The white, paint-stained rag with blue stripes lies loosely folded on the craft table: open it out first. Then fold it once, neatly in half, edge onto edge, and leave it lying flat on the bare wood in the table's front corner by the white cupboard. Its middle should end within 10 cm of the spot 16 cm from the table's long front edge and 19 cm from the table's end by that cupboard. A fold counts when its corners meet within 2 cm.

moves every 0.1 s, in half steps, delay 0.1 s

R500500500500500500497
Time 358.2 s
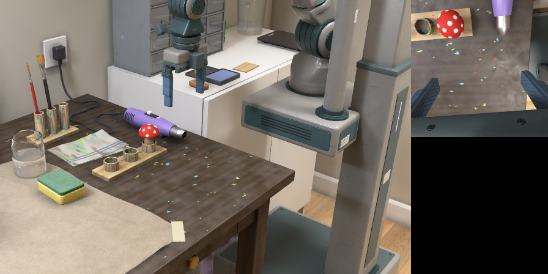C526 R492637586500600500561500579110e547533637

R496500501500496500500
R487502502500488500493
R476506505500478500500
R469508505500468500493
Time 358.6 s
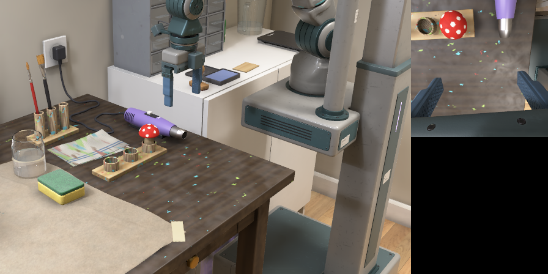C526 R490638586500600500556500583100e546534637

R463508504500464500500
R462508505500462500493
R460506506500462500500
R462508505500462500494
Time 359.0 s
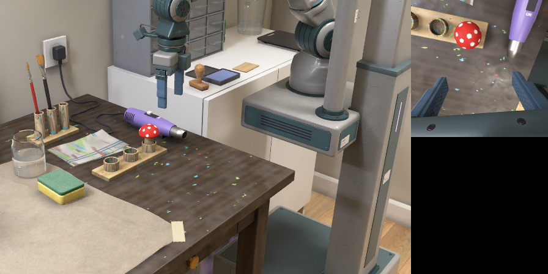C526 R482640587500600500533500595086e540537638

R461508503500462500500
R461508503500460500493
R460508506500462500500
R460508506498462501493
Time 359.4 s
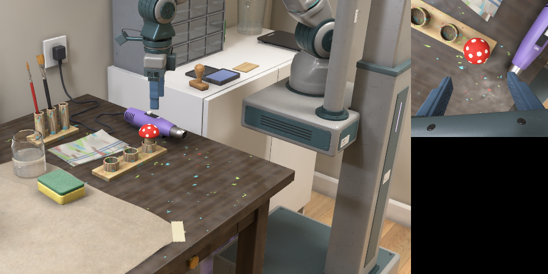C526 R474641588500600500504500600073e534541638

R462508505498462501500
R462508505500462500493
R461508503500462500500
R459508504500462500493
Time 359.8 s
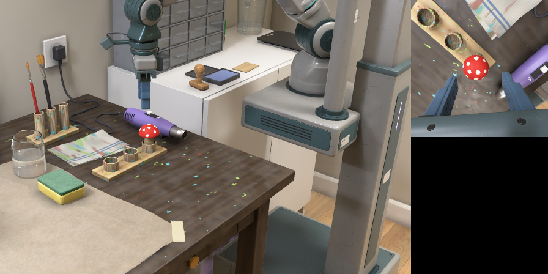C526 R466643589500600500477500597059e527545640

R460508506500460500500
R462510505500462500494
R461508503500462500500
R462508505500462500493
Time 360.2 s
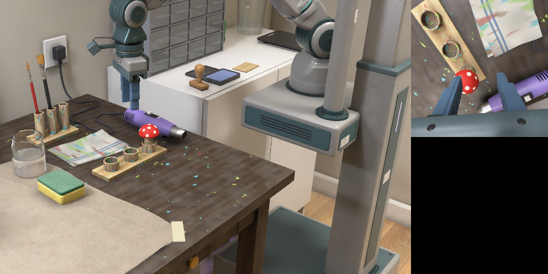C526 R457645590500600500450500587046e521551641

R460508506498462501500
R462508505498464501497
R469506505500468500500
R478506503500476500500
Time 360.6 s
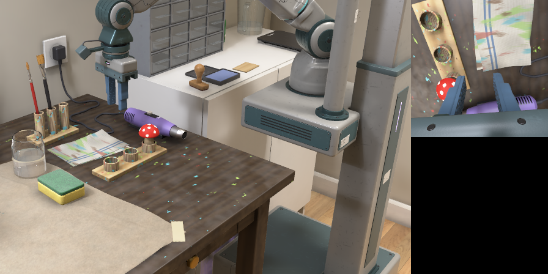C526 R449646591500600500429500570036e515557642

R487504502500486500500
R493500500
hold
hold
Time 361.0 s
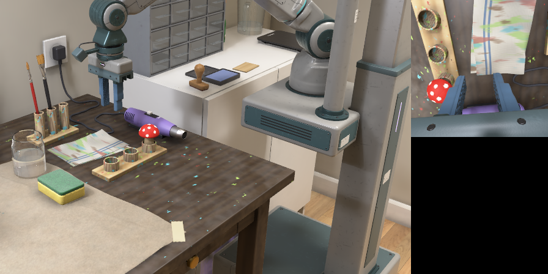C526 R446647591501600500423501564036e512560642

R500502500
R497516495
R494536487500502500500
R487560478499504498500
R483572473499504498500
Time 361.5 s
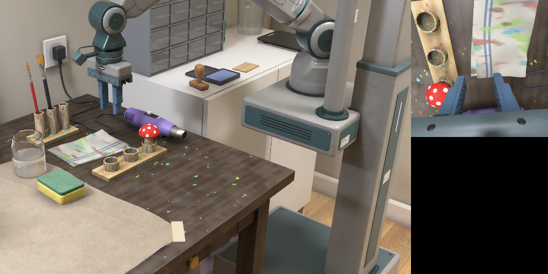C526 R446651590501600500423501564036e511562641

R483576473499504498500
R487566475497504500500
R491550484497504500500
R494536492
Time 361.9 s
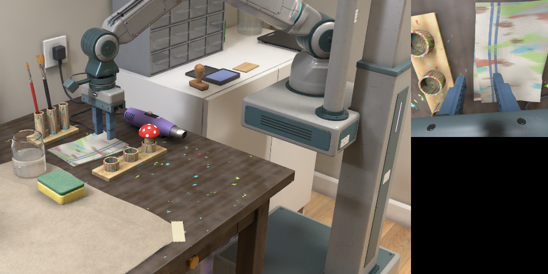C526 R443666584502600499425502566036e506574636

R497526495
R500524497
R500522500
R500522500
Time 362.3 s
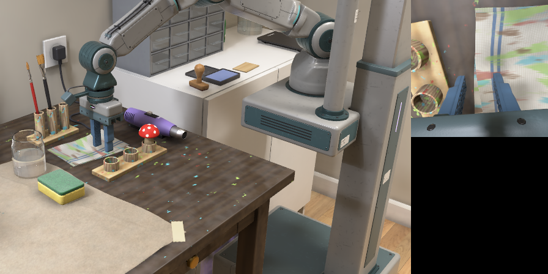C526 R442672583502600498426503567036e504579634

R500514500
hold
hold
hold
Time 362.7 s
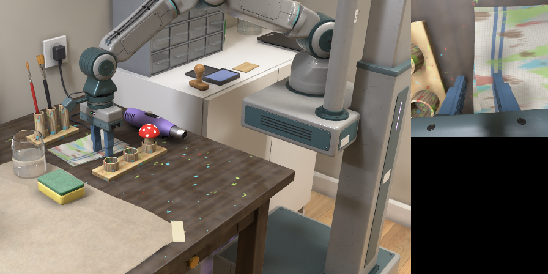C526 R442675583502600498426503567036e503580634

R500500500
R500502500
R500504500
R500504500
hold
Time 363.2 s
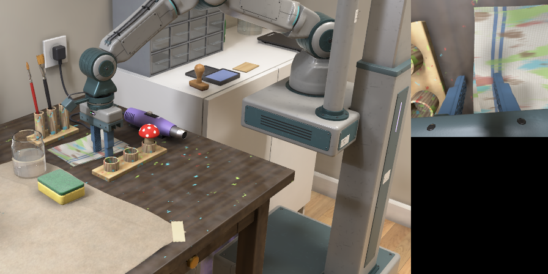C526 R442676583502600498426503567036e503581634

hold
hold
R501502502
R501504502
R500504500
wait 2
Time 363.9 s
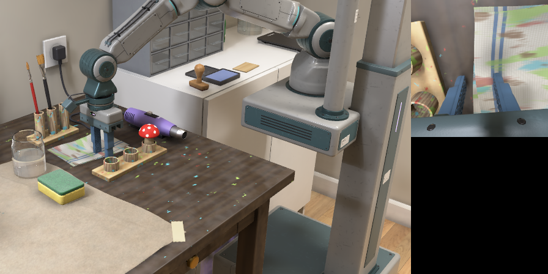C526 R442676583502600498426503567036e503581634

R500502503500500500496
R498502504500500500491
R496502505
R497502502499500498496
R495502503
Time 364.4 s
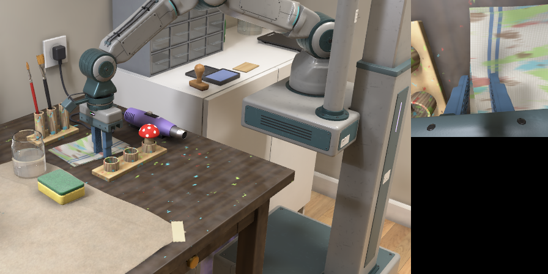C526 R441676583502600498426502567023e503581634

R495502503500500500495
R496502505
R498502504
R498502504497500495500
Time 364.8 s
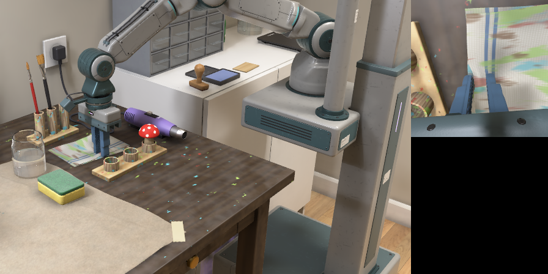C526 R440676584502600498426503567017e503581634

R498500501493500493495
R497502502
R496502505499500498500
hold
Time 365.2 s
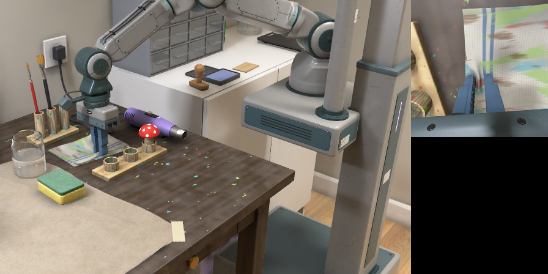C526 R440676584505600495426507567012e502583636

hold
hold
R498502501500500500497
R497500502500500500495
R497500502
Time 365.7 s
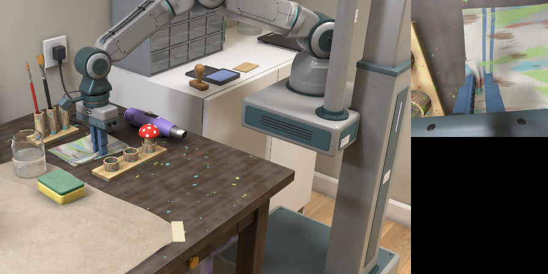C526 R439676585505600495426507567009e502583636

R497500502500500500495
R495500503
R496500505
hold
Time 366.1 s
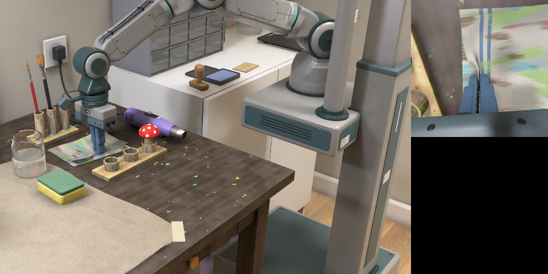C526 R439676585505600495426507567002e501584636

R498498501
R493482505501500502500
R485462510502500503500
R479444515503500505500
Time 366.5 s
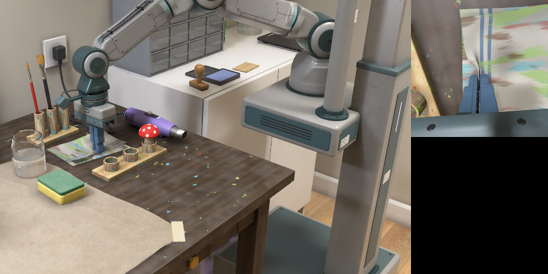C526 R438675586505600496426507567002e501583636

R477438516505500504500
R479434515505500504500
R483428510503500505500
R489422505502504506500
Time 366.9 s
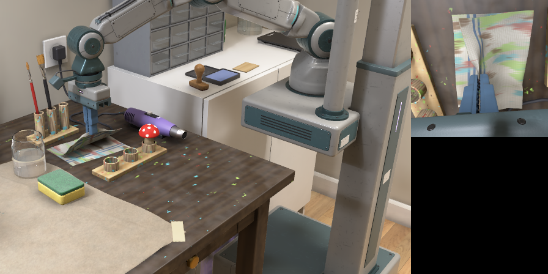C526 R433662589502600498426502567002e503579637

R494414499500506507500
R500406493497508507500
R505402489496510505500
R507402485496510505500
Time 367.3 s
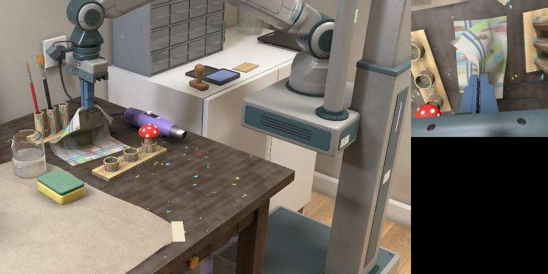C526 R432645589497600498429499570002e507571637

R508402484496510505500
R510404483496510505500
R513406481496512505500
R520420473495516503500
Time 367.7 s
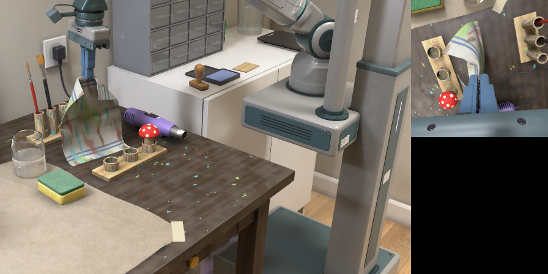C526 R433624586493600496434498575002e512564636

R529436465494520499500
R534456459493526493500
R537474455492530489500
R540486452491534487500
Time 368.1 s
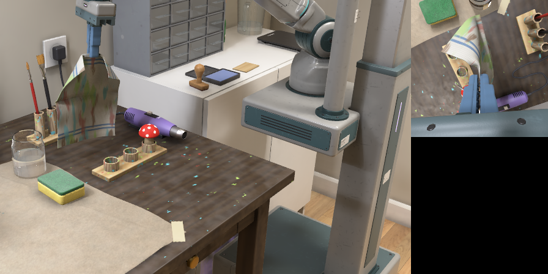C526 R439610579493599493446502584002e516560633

R544492447491534487500
R545496446491534487500
R541498444491534487500
R538500439489534488500
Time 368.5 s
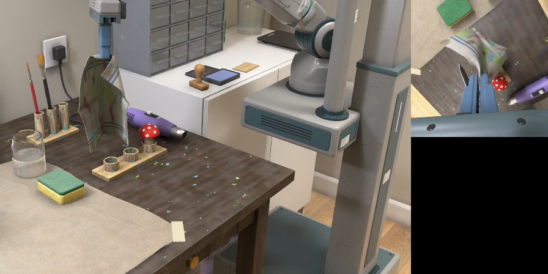C526 R448608568499599487468512594002e518560629

R537502435490534493500
R534504430489536498500
R530504428488536501500
R527506424488536501500
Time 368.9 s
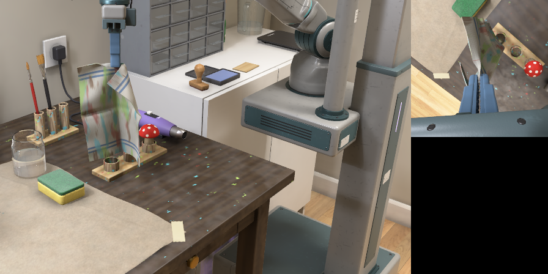C526 R455608554501598480494520598002e521560624

R523508422490536503500
R523510422490536503500
R523510422490536503500
R524510427488534501500
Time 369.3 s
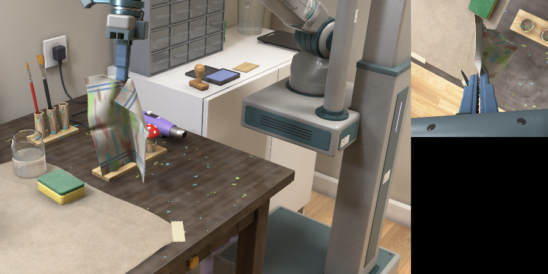C526 R461610538493596473519527594002e525560617

R523510432490532503500
R522512445494526502500
R525514455496520501500
R523516464498514501500
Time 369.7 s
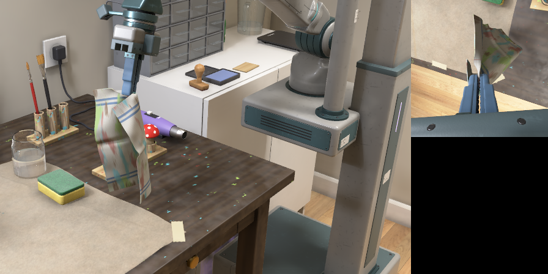C526 R466612524486594470539533586002e530562610

R522516472500512500500
R515510482500508500500
hold
hold
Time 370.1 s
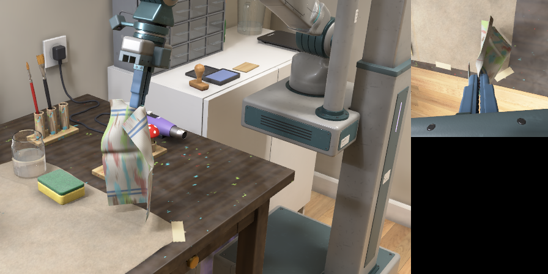C526 R470616517483594470547534582002e532564606

R501500502
hold
hold
hold
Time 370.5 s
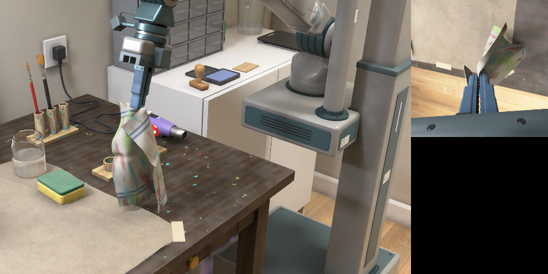C526 R470616518483594470547534582002e533564606

hold
hold
hold
hold
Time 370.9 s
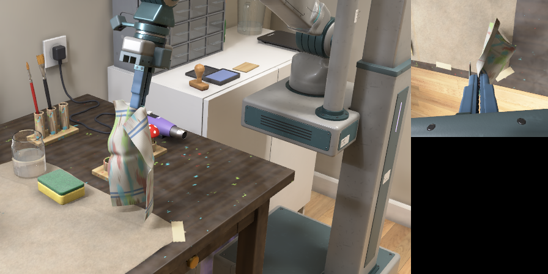C526 R470616518483594470547534582002e533564606

hold
hold
hold
hold
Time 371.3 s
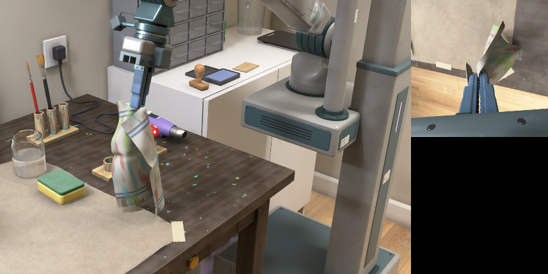C526 R470616518483594470547534582002e533564606

hold
hold
hold
hold
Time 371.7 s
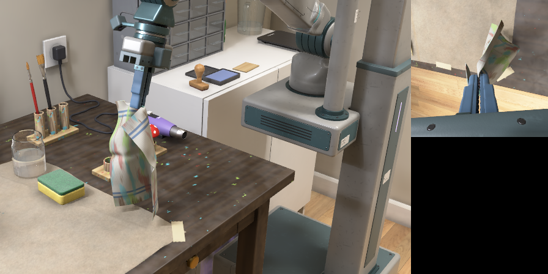C526 R470616518483594470547534582002e533564606

hold
hold
hold
hold
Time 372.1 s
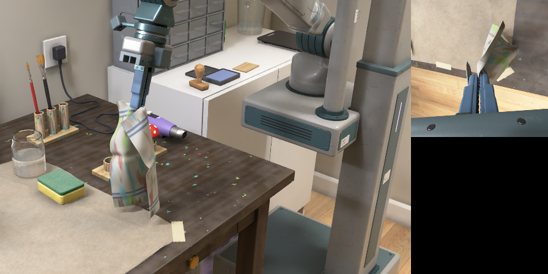C526 R470616518483594470547534582002e533564606

hold
hold
hold
hold
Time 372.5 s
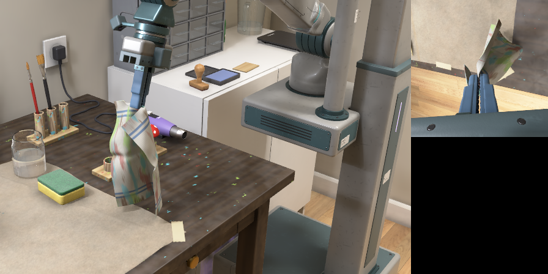C526 R470616518483594470547534582002e533564606

hold
hold
hold
hold
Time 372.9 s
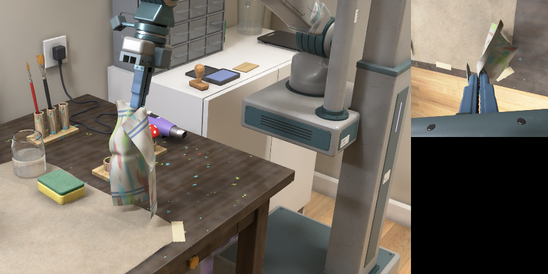C526 R470616518483594470547534582002e533564606

hold
hold
hold
hold
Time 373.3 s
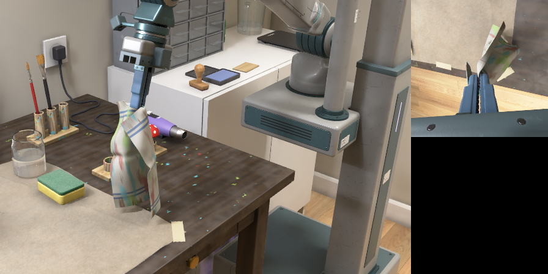C526 R470616518483594470547534582002e533564606

hold
hold
hold
hold
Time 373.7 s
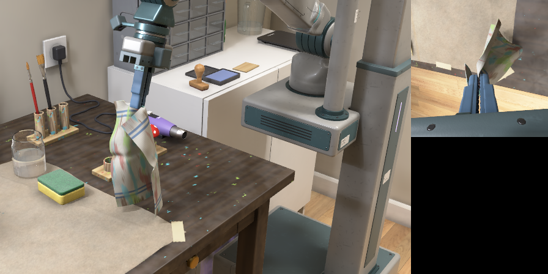C526 R470616518483594470547534582002e533564606

hold
hold
hold
hold
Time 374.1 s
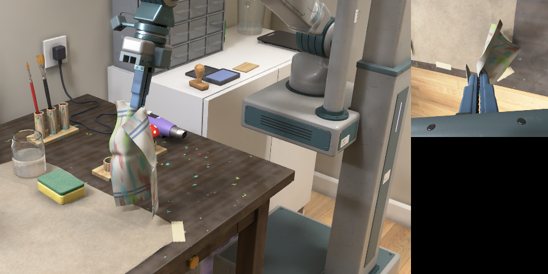C526 R470616518483594470547534582002e533564606

hold
R512512516503500498500
R526526533508500494500
R537534549513500494500e510458532
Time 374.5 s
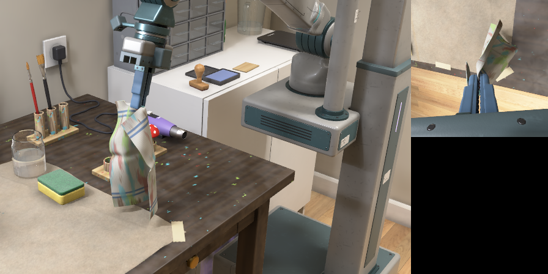C526 R471617519484594471547533582002e533563606

R544542559514500492500e513456535
R549544566511502495500
R552542566507504495500
R553540568
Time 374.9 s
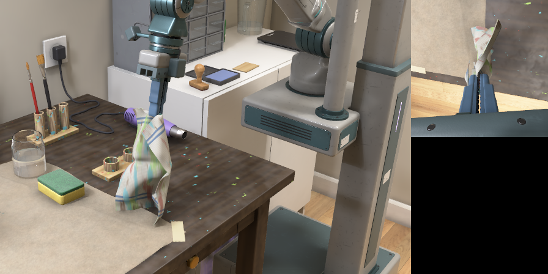C526 R479625530488597479548524584002e536553614

R552542566503502498500
R548546561502504499500
R543550558500506500500
R537554552497506502500
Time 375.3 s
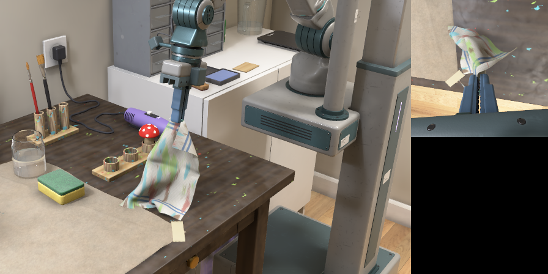C526 R490634543488597481550523583002e542543622

R535556546493504505500
R534560545493504505500
R534562545493504505500
R533560543493506505500
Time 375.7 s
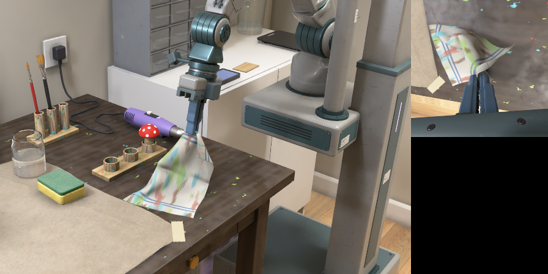C526 R498647554485596478553527581002e546538626

R534560542492506506500
R533560543492506506500
R533560543492504506500
R533560543493504505500
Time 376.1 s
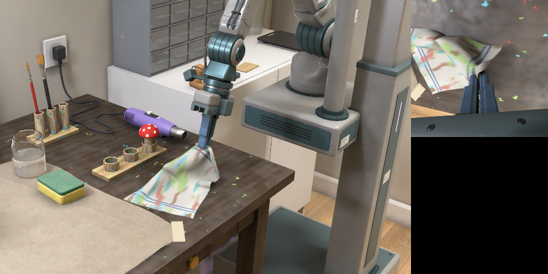C526 R505660563480594473554534577002e549537626

R533560543493506505500
R528552536493506505500
R522540528
R512522516498502501500
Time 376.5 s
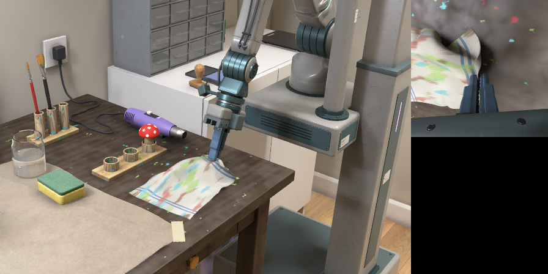C526 R511672571476592469556540573002e550539621

hold
hold
hold
R497494495500500500510
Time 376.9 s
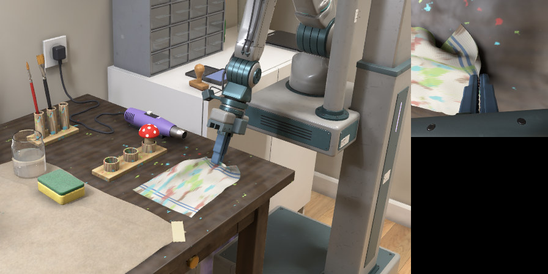C526 R513675573475592468556540572002e550540619

R494492492498500501522
R493492490
R494492492500500500503
R500478500
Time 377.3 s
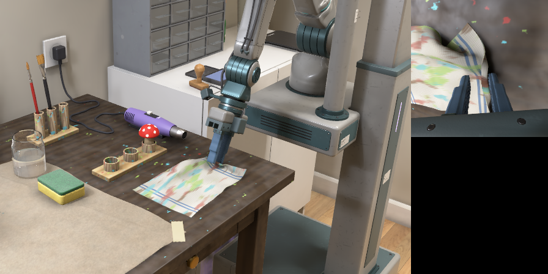C526 R511673571475591468556541572027e550540619

R506464508500500500503
R509452506502500499500
R508446494505500497500
R500442468511500492500
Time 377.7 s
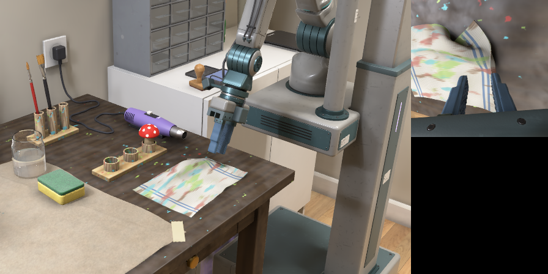C526 R512665572475592469556540572030e553536624

R495440447515500487500
R489440432518500485500e488506496
R487440426520500483500e482516481
R486438424521500485500
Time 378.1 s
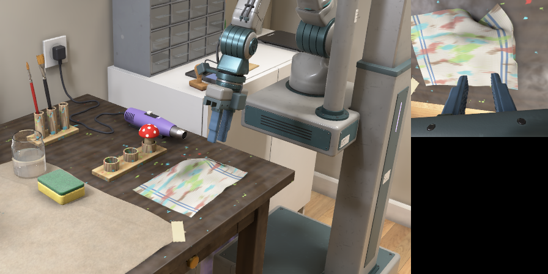C526 R511653561484597479559526576030e555534627

R489440425521498485500
R488442428518500485500
R489446432517500486500
R492456447515500490500
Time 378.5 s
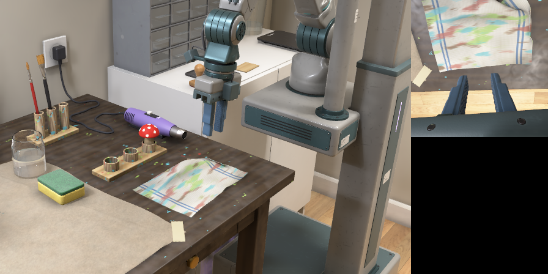C526 R508640545495600493561508579030e551540619

R493468463510500493500
R497484482505500497500
hold
R500500500
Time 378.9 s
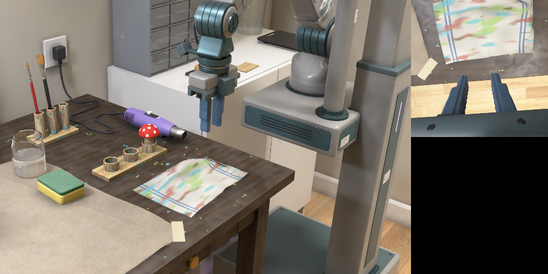C526 R507634538500600500561500579030e548547612

hold
R498502501500498500506
R496512512500492500500
R495524523500486500512
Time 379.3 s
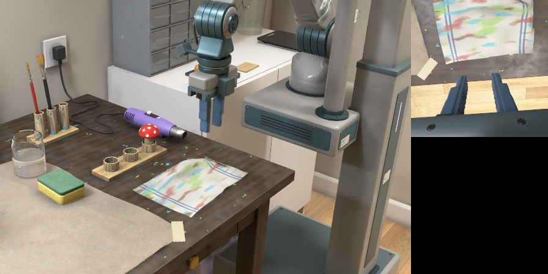C526 R507635539500600500560500580036e548547611

R489540537500478500500
R486552546500470500509
R484560553499466498500
R482562554499464498508
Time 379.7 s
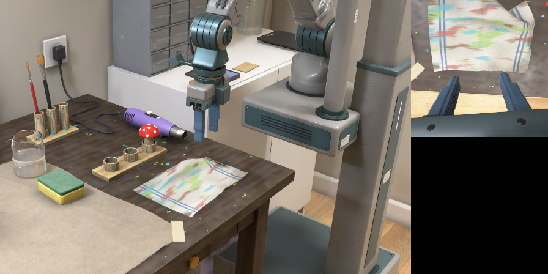C526 R505644547500600500545500589053e545546614

R483562556500464500500
R485562555500464500509
R485560555500464500500
R484560553500466500505
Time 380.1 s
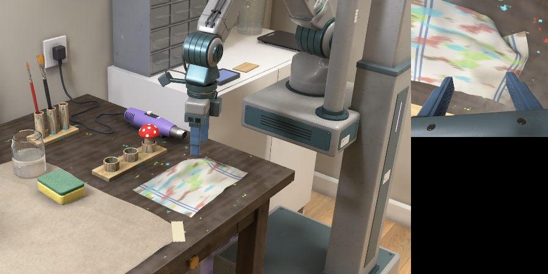C526 R502656557500600500523500597070e539547619

R488552542500472500500
R492544530500478500500
R493534517498486501500
R497530510
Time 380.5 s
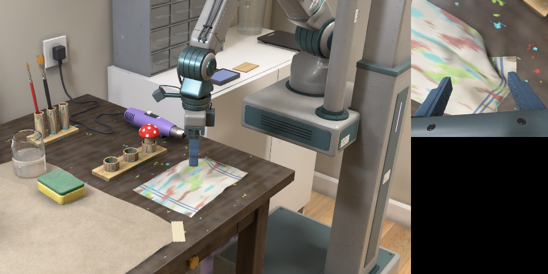C526 R499668566500600500501500600075e534549621

R499528506500500500500
R500530503
R498530501
R500526500
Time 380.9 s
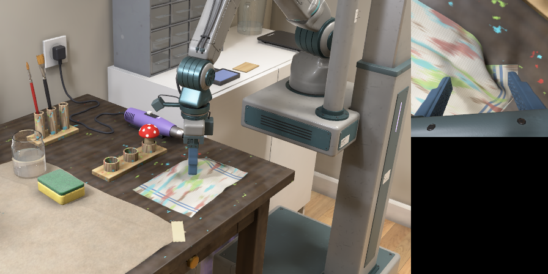C526 R498674567500600499500501600075e531552620

R501516502
hold
hold
R502504503500500500507
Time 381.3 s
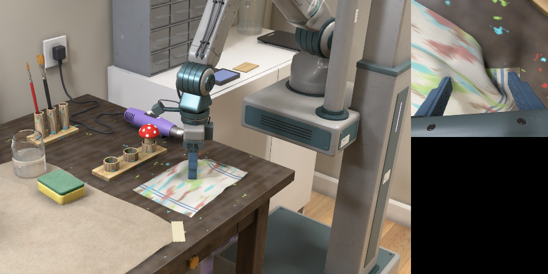C526 R498677567500600500500500600075e531554619

R502504506500500500513
R500504507
R500504510499500498506
R500504510
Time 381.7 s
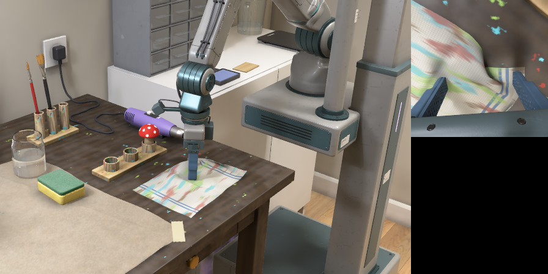C526 R498677568500600500500500600094e531553619

R501504509500500500507
R501504509
R501504509497500500506
R500504510
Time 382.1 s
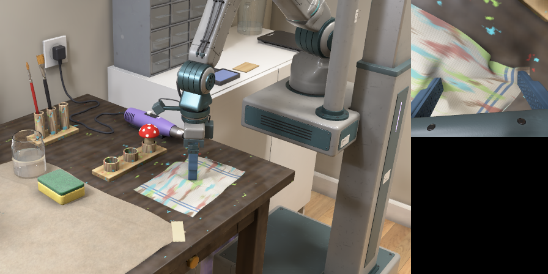C526 R498677570500600500500500600106e531553620

R500506510
R500506507500500500500
R501502504
R501484502
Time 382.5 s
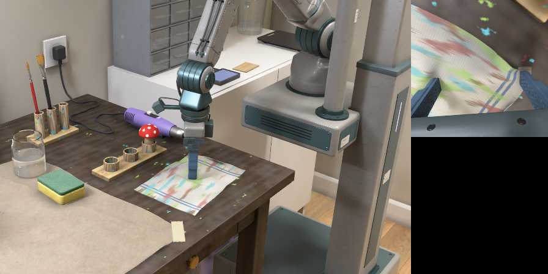C526 R498677571500600500500500600106e531552620

R500466500499502498497
R501452492500504500500
R502448479500510500482
R505446455500520500500
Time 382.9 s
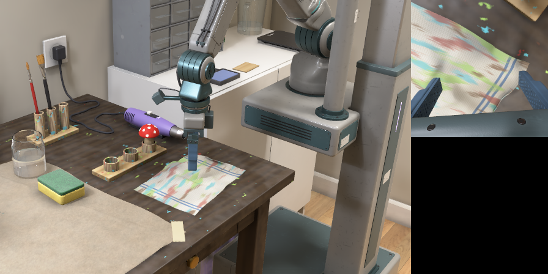C526 R498669570500600500502500600090e533549622

R504440436500530500484
R506438422500536500500
R507436419500538500484
R506436418500540500500
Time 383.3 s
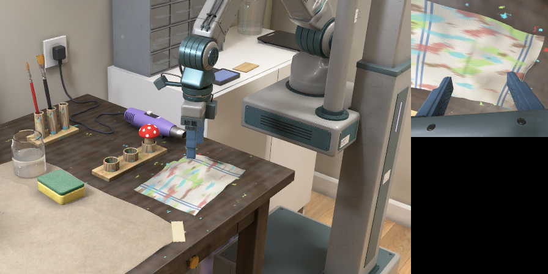C526 R500657556500600500524500597059e538548619

R506436418500540500485
R508436418500538500500
R507440424500536500492
R505452438500528500500
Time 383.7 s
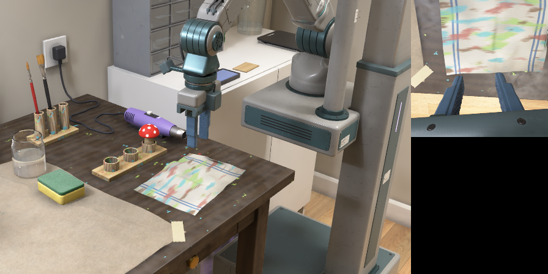C526 R501643539500600500550500586033e542551611

R503466456500520500500
R503482476500512500500
hold
hold
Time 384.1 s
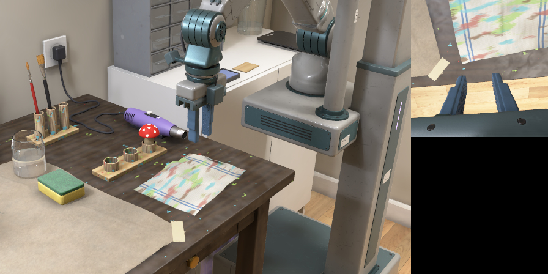C526 R502637531500600500561499579034e544555605

hold
R490516500498498501500
R477538499498496501500
R463562499500494500500
R456578500500494500500
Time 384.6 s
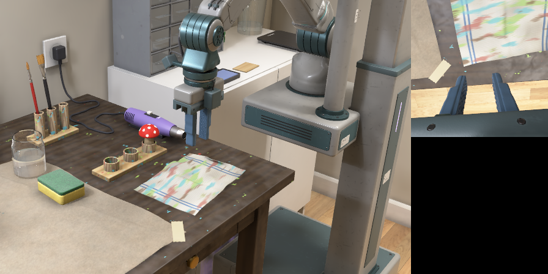C526 R500641531500600500560500580034e542557604

R452586497500494500500
R452588497500492500500
R452584497500492500500
R456576500498494501500
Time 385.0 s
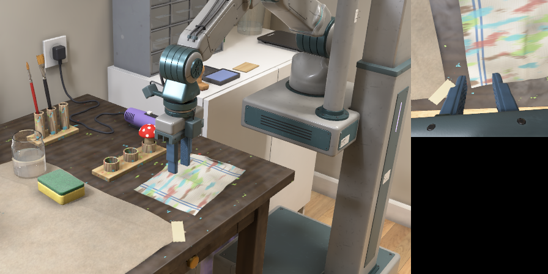C526 R490658530500600500556499583034e535569600

R470558499498496501500
R483542500
R492530499500498500500
R494526499
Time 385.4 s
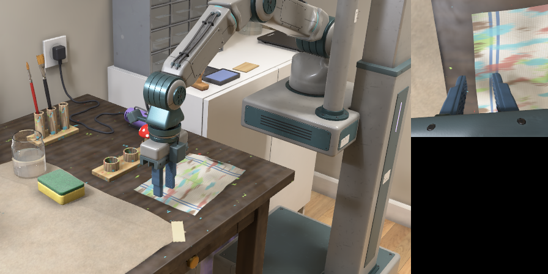C526 R483671530500600500554500584034e530579597

R498526501
R501522502
R501514502
hold
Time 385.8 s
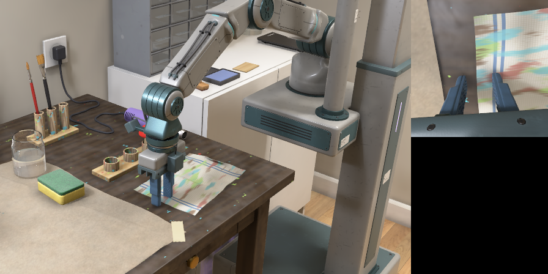C526 R482676530500600500553500585034e529583596

hold
R502504503500500500495
R503504505500500500489
R505504507
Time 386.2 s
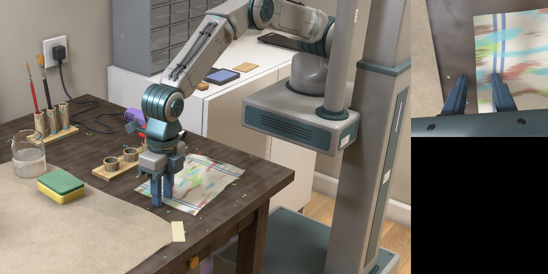C526 R482677530500600500553500585028e529583596

R505504507500500500494
R505504507
R505504507500500500495
R505504507
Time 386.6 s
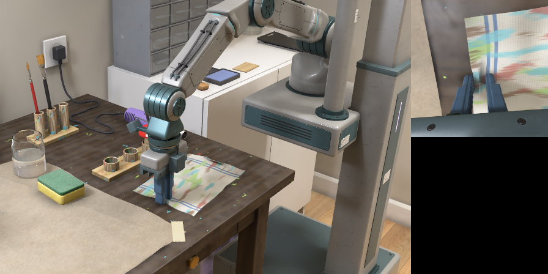C526 R483677531500600500553500585016e529581597

R503504508500500500497
R504504509
R505504507500500500495
R505504507
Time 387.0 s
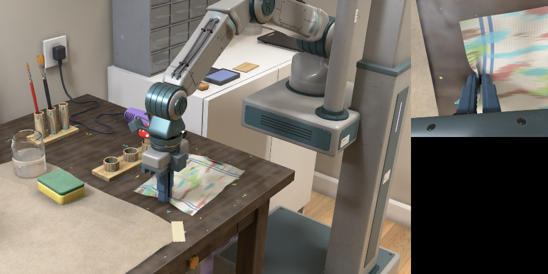C526 R484677533500600500553500585006e529579598

R505504507
hold
R502500503
R503482505498500501500
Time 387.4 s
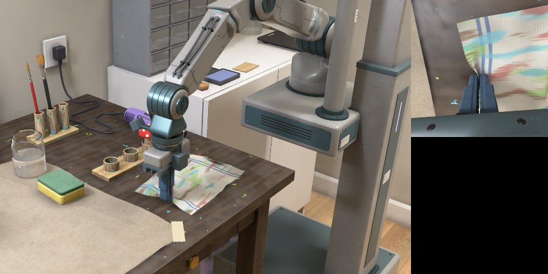C526 R484677534500600500553500585002e529578598

R506462508495500503500
R512444516492500506500
R517438525489500505500
R524442534491500504500
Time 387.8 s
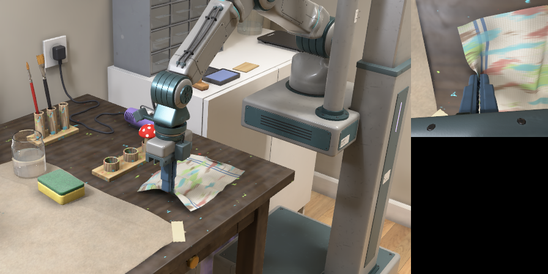C526 R485670535498600497553504585002e531570601

R530450542492500506500e523426550
R533460547492500506500
R536468551491500504500
R536480555491500504500
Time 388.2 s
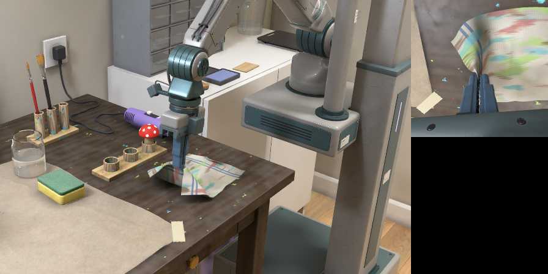C526 R491659544493599490552512584002e537554612

R538490557489500508500
R539500556485500510500
R538508554481500511500
R534518552479500512500
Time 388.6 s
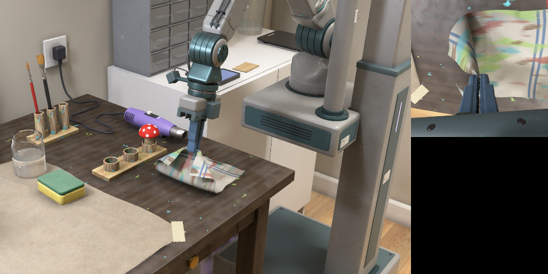C526 R499657555488597481551523583002e544542622

R532528549479500512500
R528538544479500512500
R525546536478500513500
R518546526481500511500
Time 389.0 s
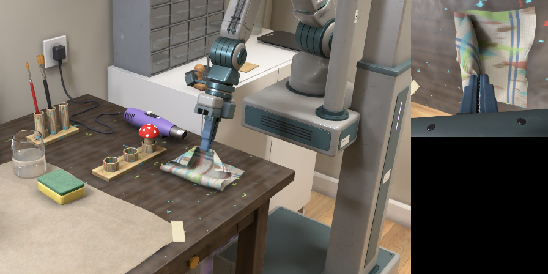C526 R505661564480593468549537579002e547537628

R513544518485500510500
R506542513490500507500
R506536508493500505500
R502522503
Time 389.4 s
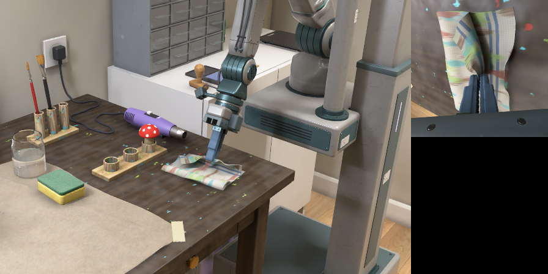C526 R509672570473586456545551573002e544541625

hold
hold
hold
hold
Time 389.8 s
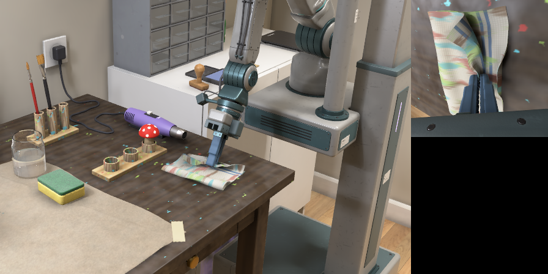C526 R509675570472585455545552572002e542543623

hold
R498494497498500501510
R494490492498500501522
R493490490
R495492493500500500503
R502480503
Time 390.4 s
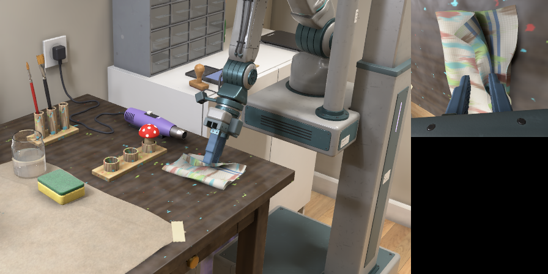C526 R508673569472585455545553572024e543542623

R509466513500500500505
R515456514502500499500
R516454508505502497514
R514454495513504491500
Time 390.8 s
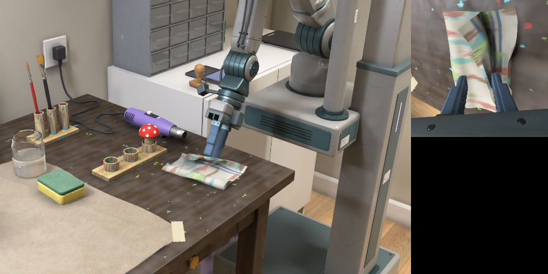C526 R510667570472585455545553572032e546537628

R512458486521504485516
R512456475526504482500
R514454468528506480516e523494491
R515450465529506479500e511502485
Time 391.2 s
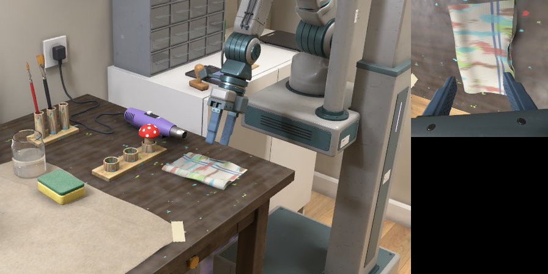C526 R512658568479592468551539577062e555533630

R514452468529506479515
R512454469528506480500
R512458472526506482507
R511464478521504485500
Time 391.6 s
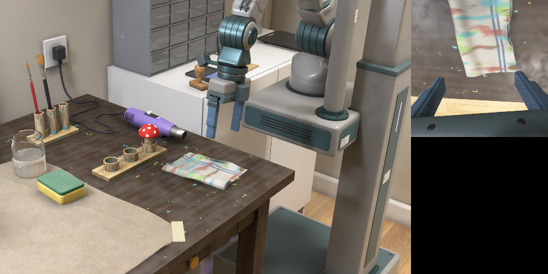C526 R515649562491599486558517580093e556534626

R508476484515502490500
R504488492
R500496497503500498500
hold
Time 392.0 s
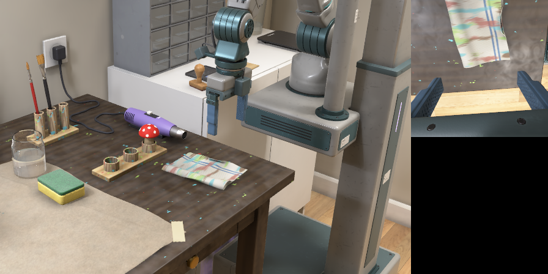C526 R517642557500600499561501579100e555537622

hold
hold
hold
hold
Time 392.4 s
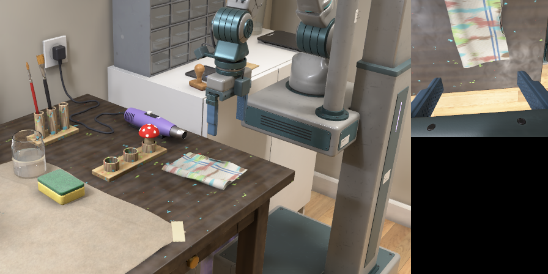C526 R517642557500600500561500579100e554537622

hold
hold
hold
hold
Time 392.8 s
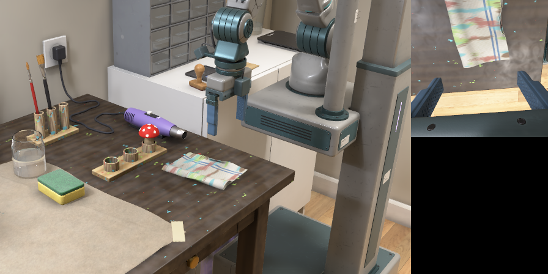C526 R517642557500600500561500579100e554537622

hold
hold
hold
hold
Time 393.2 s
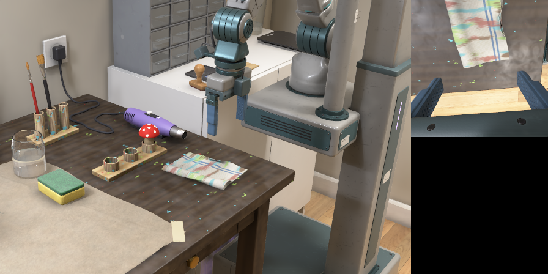C526 R517642557500600500561500579100e554537622

done
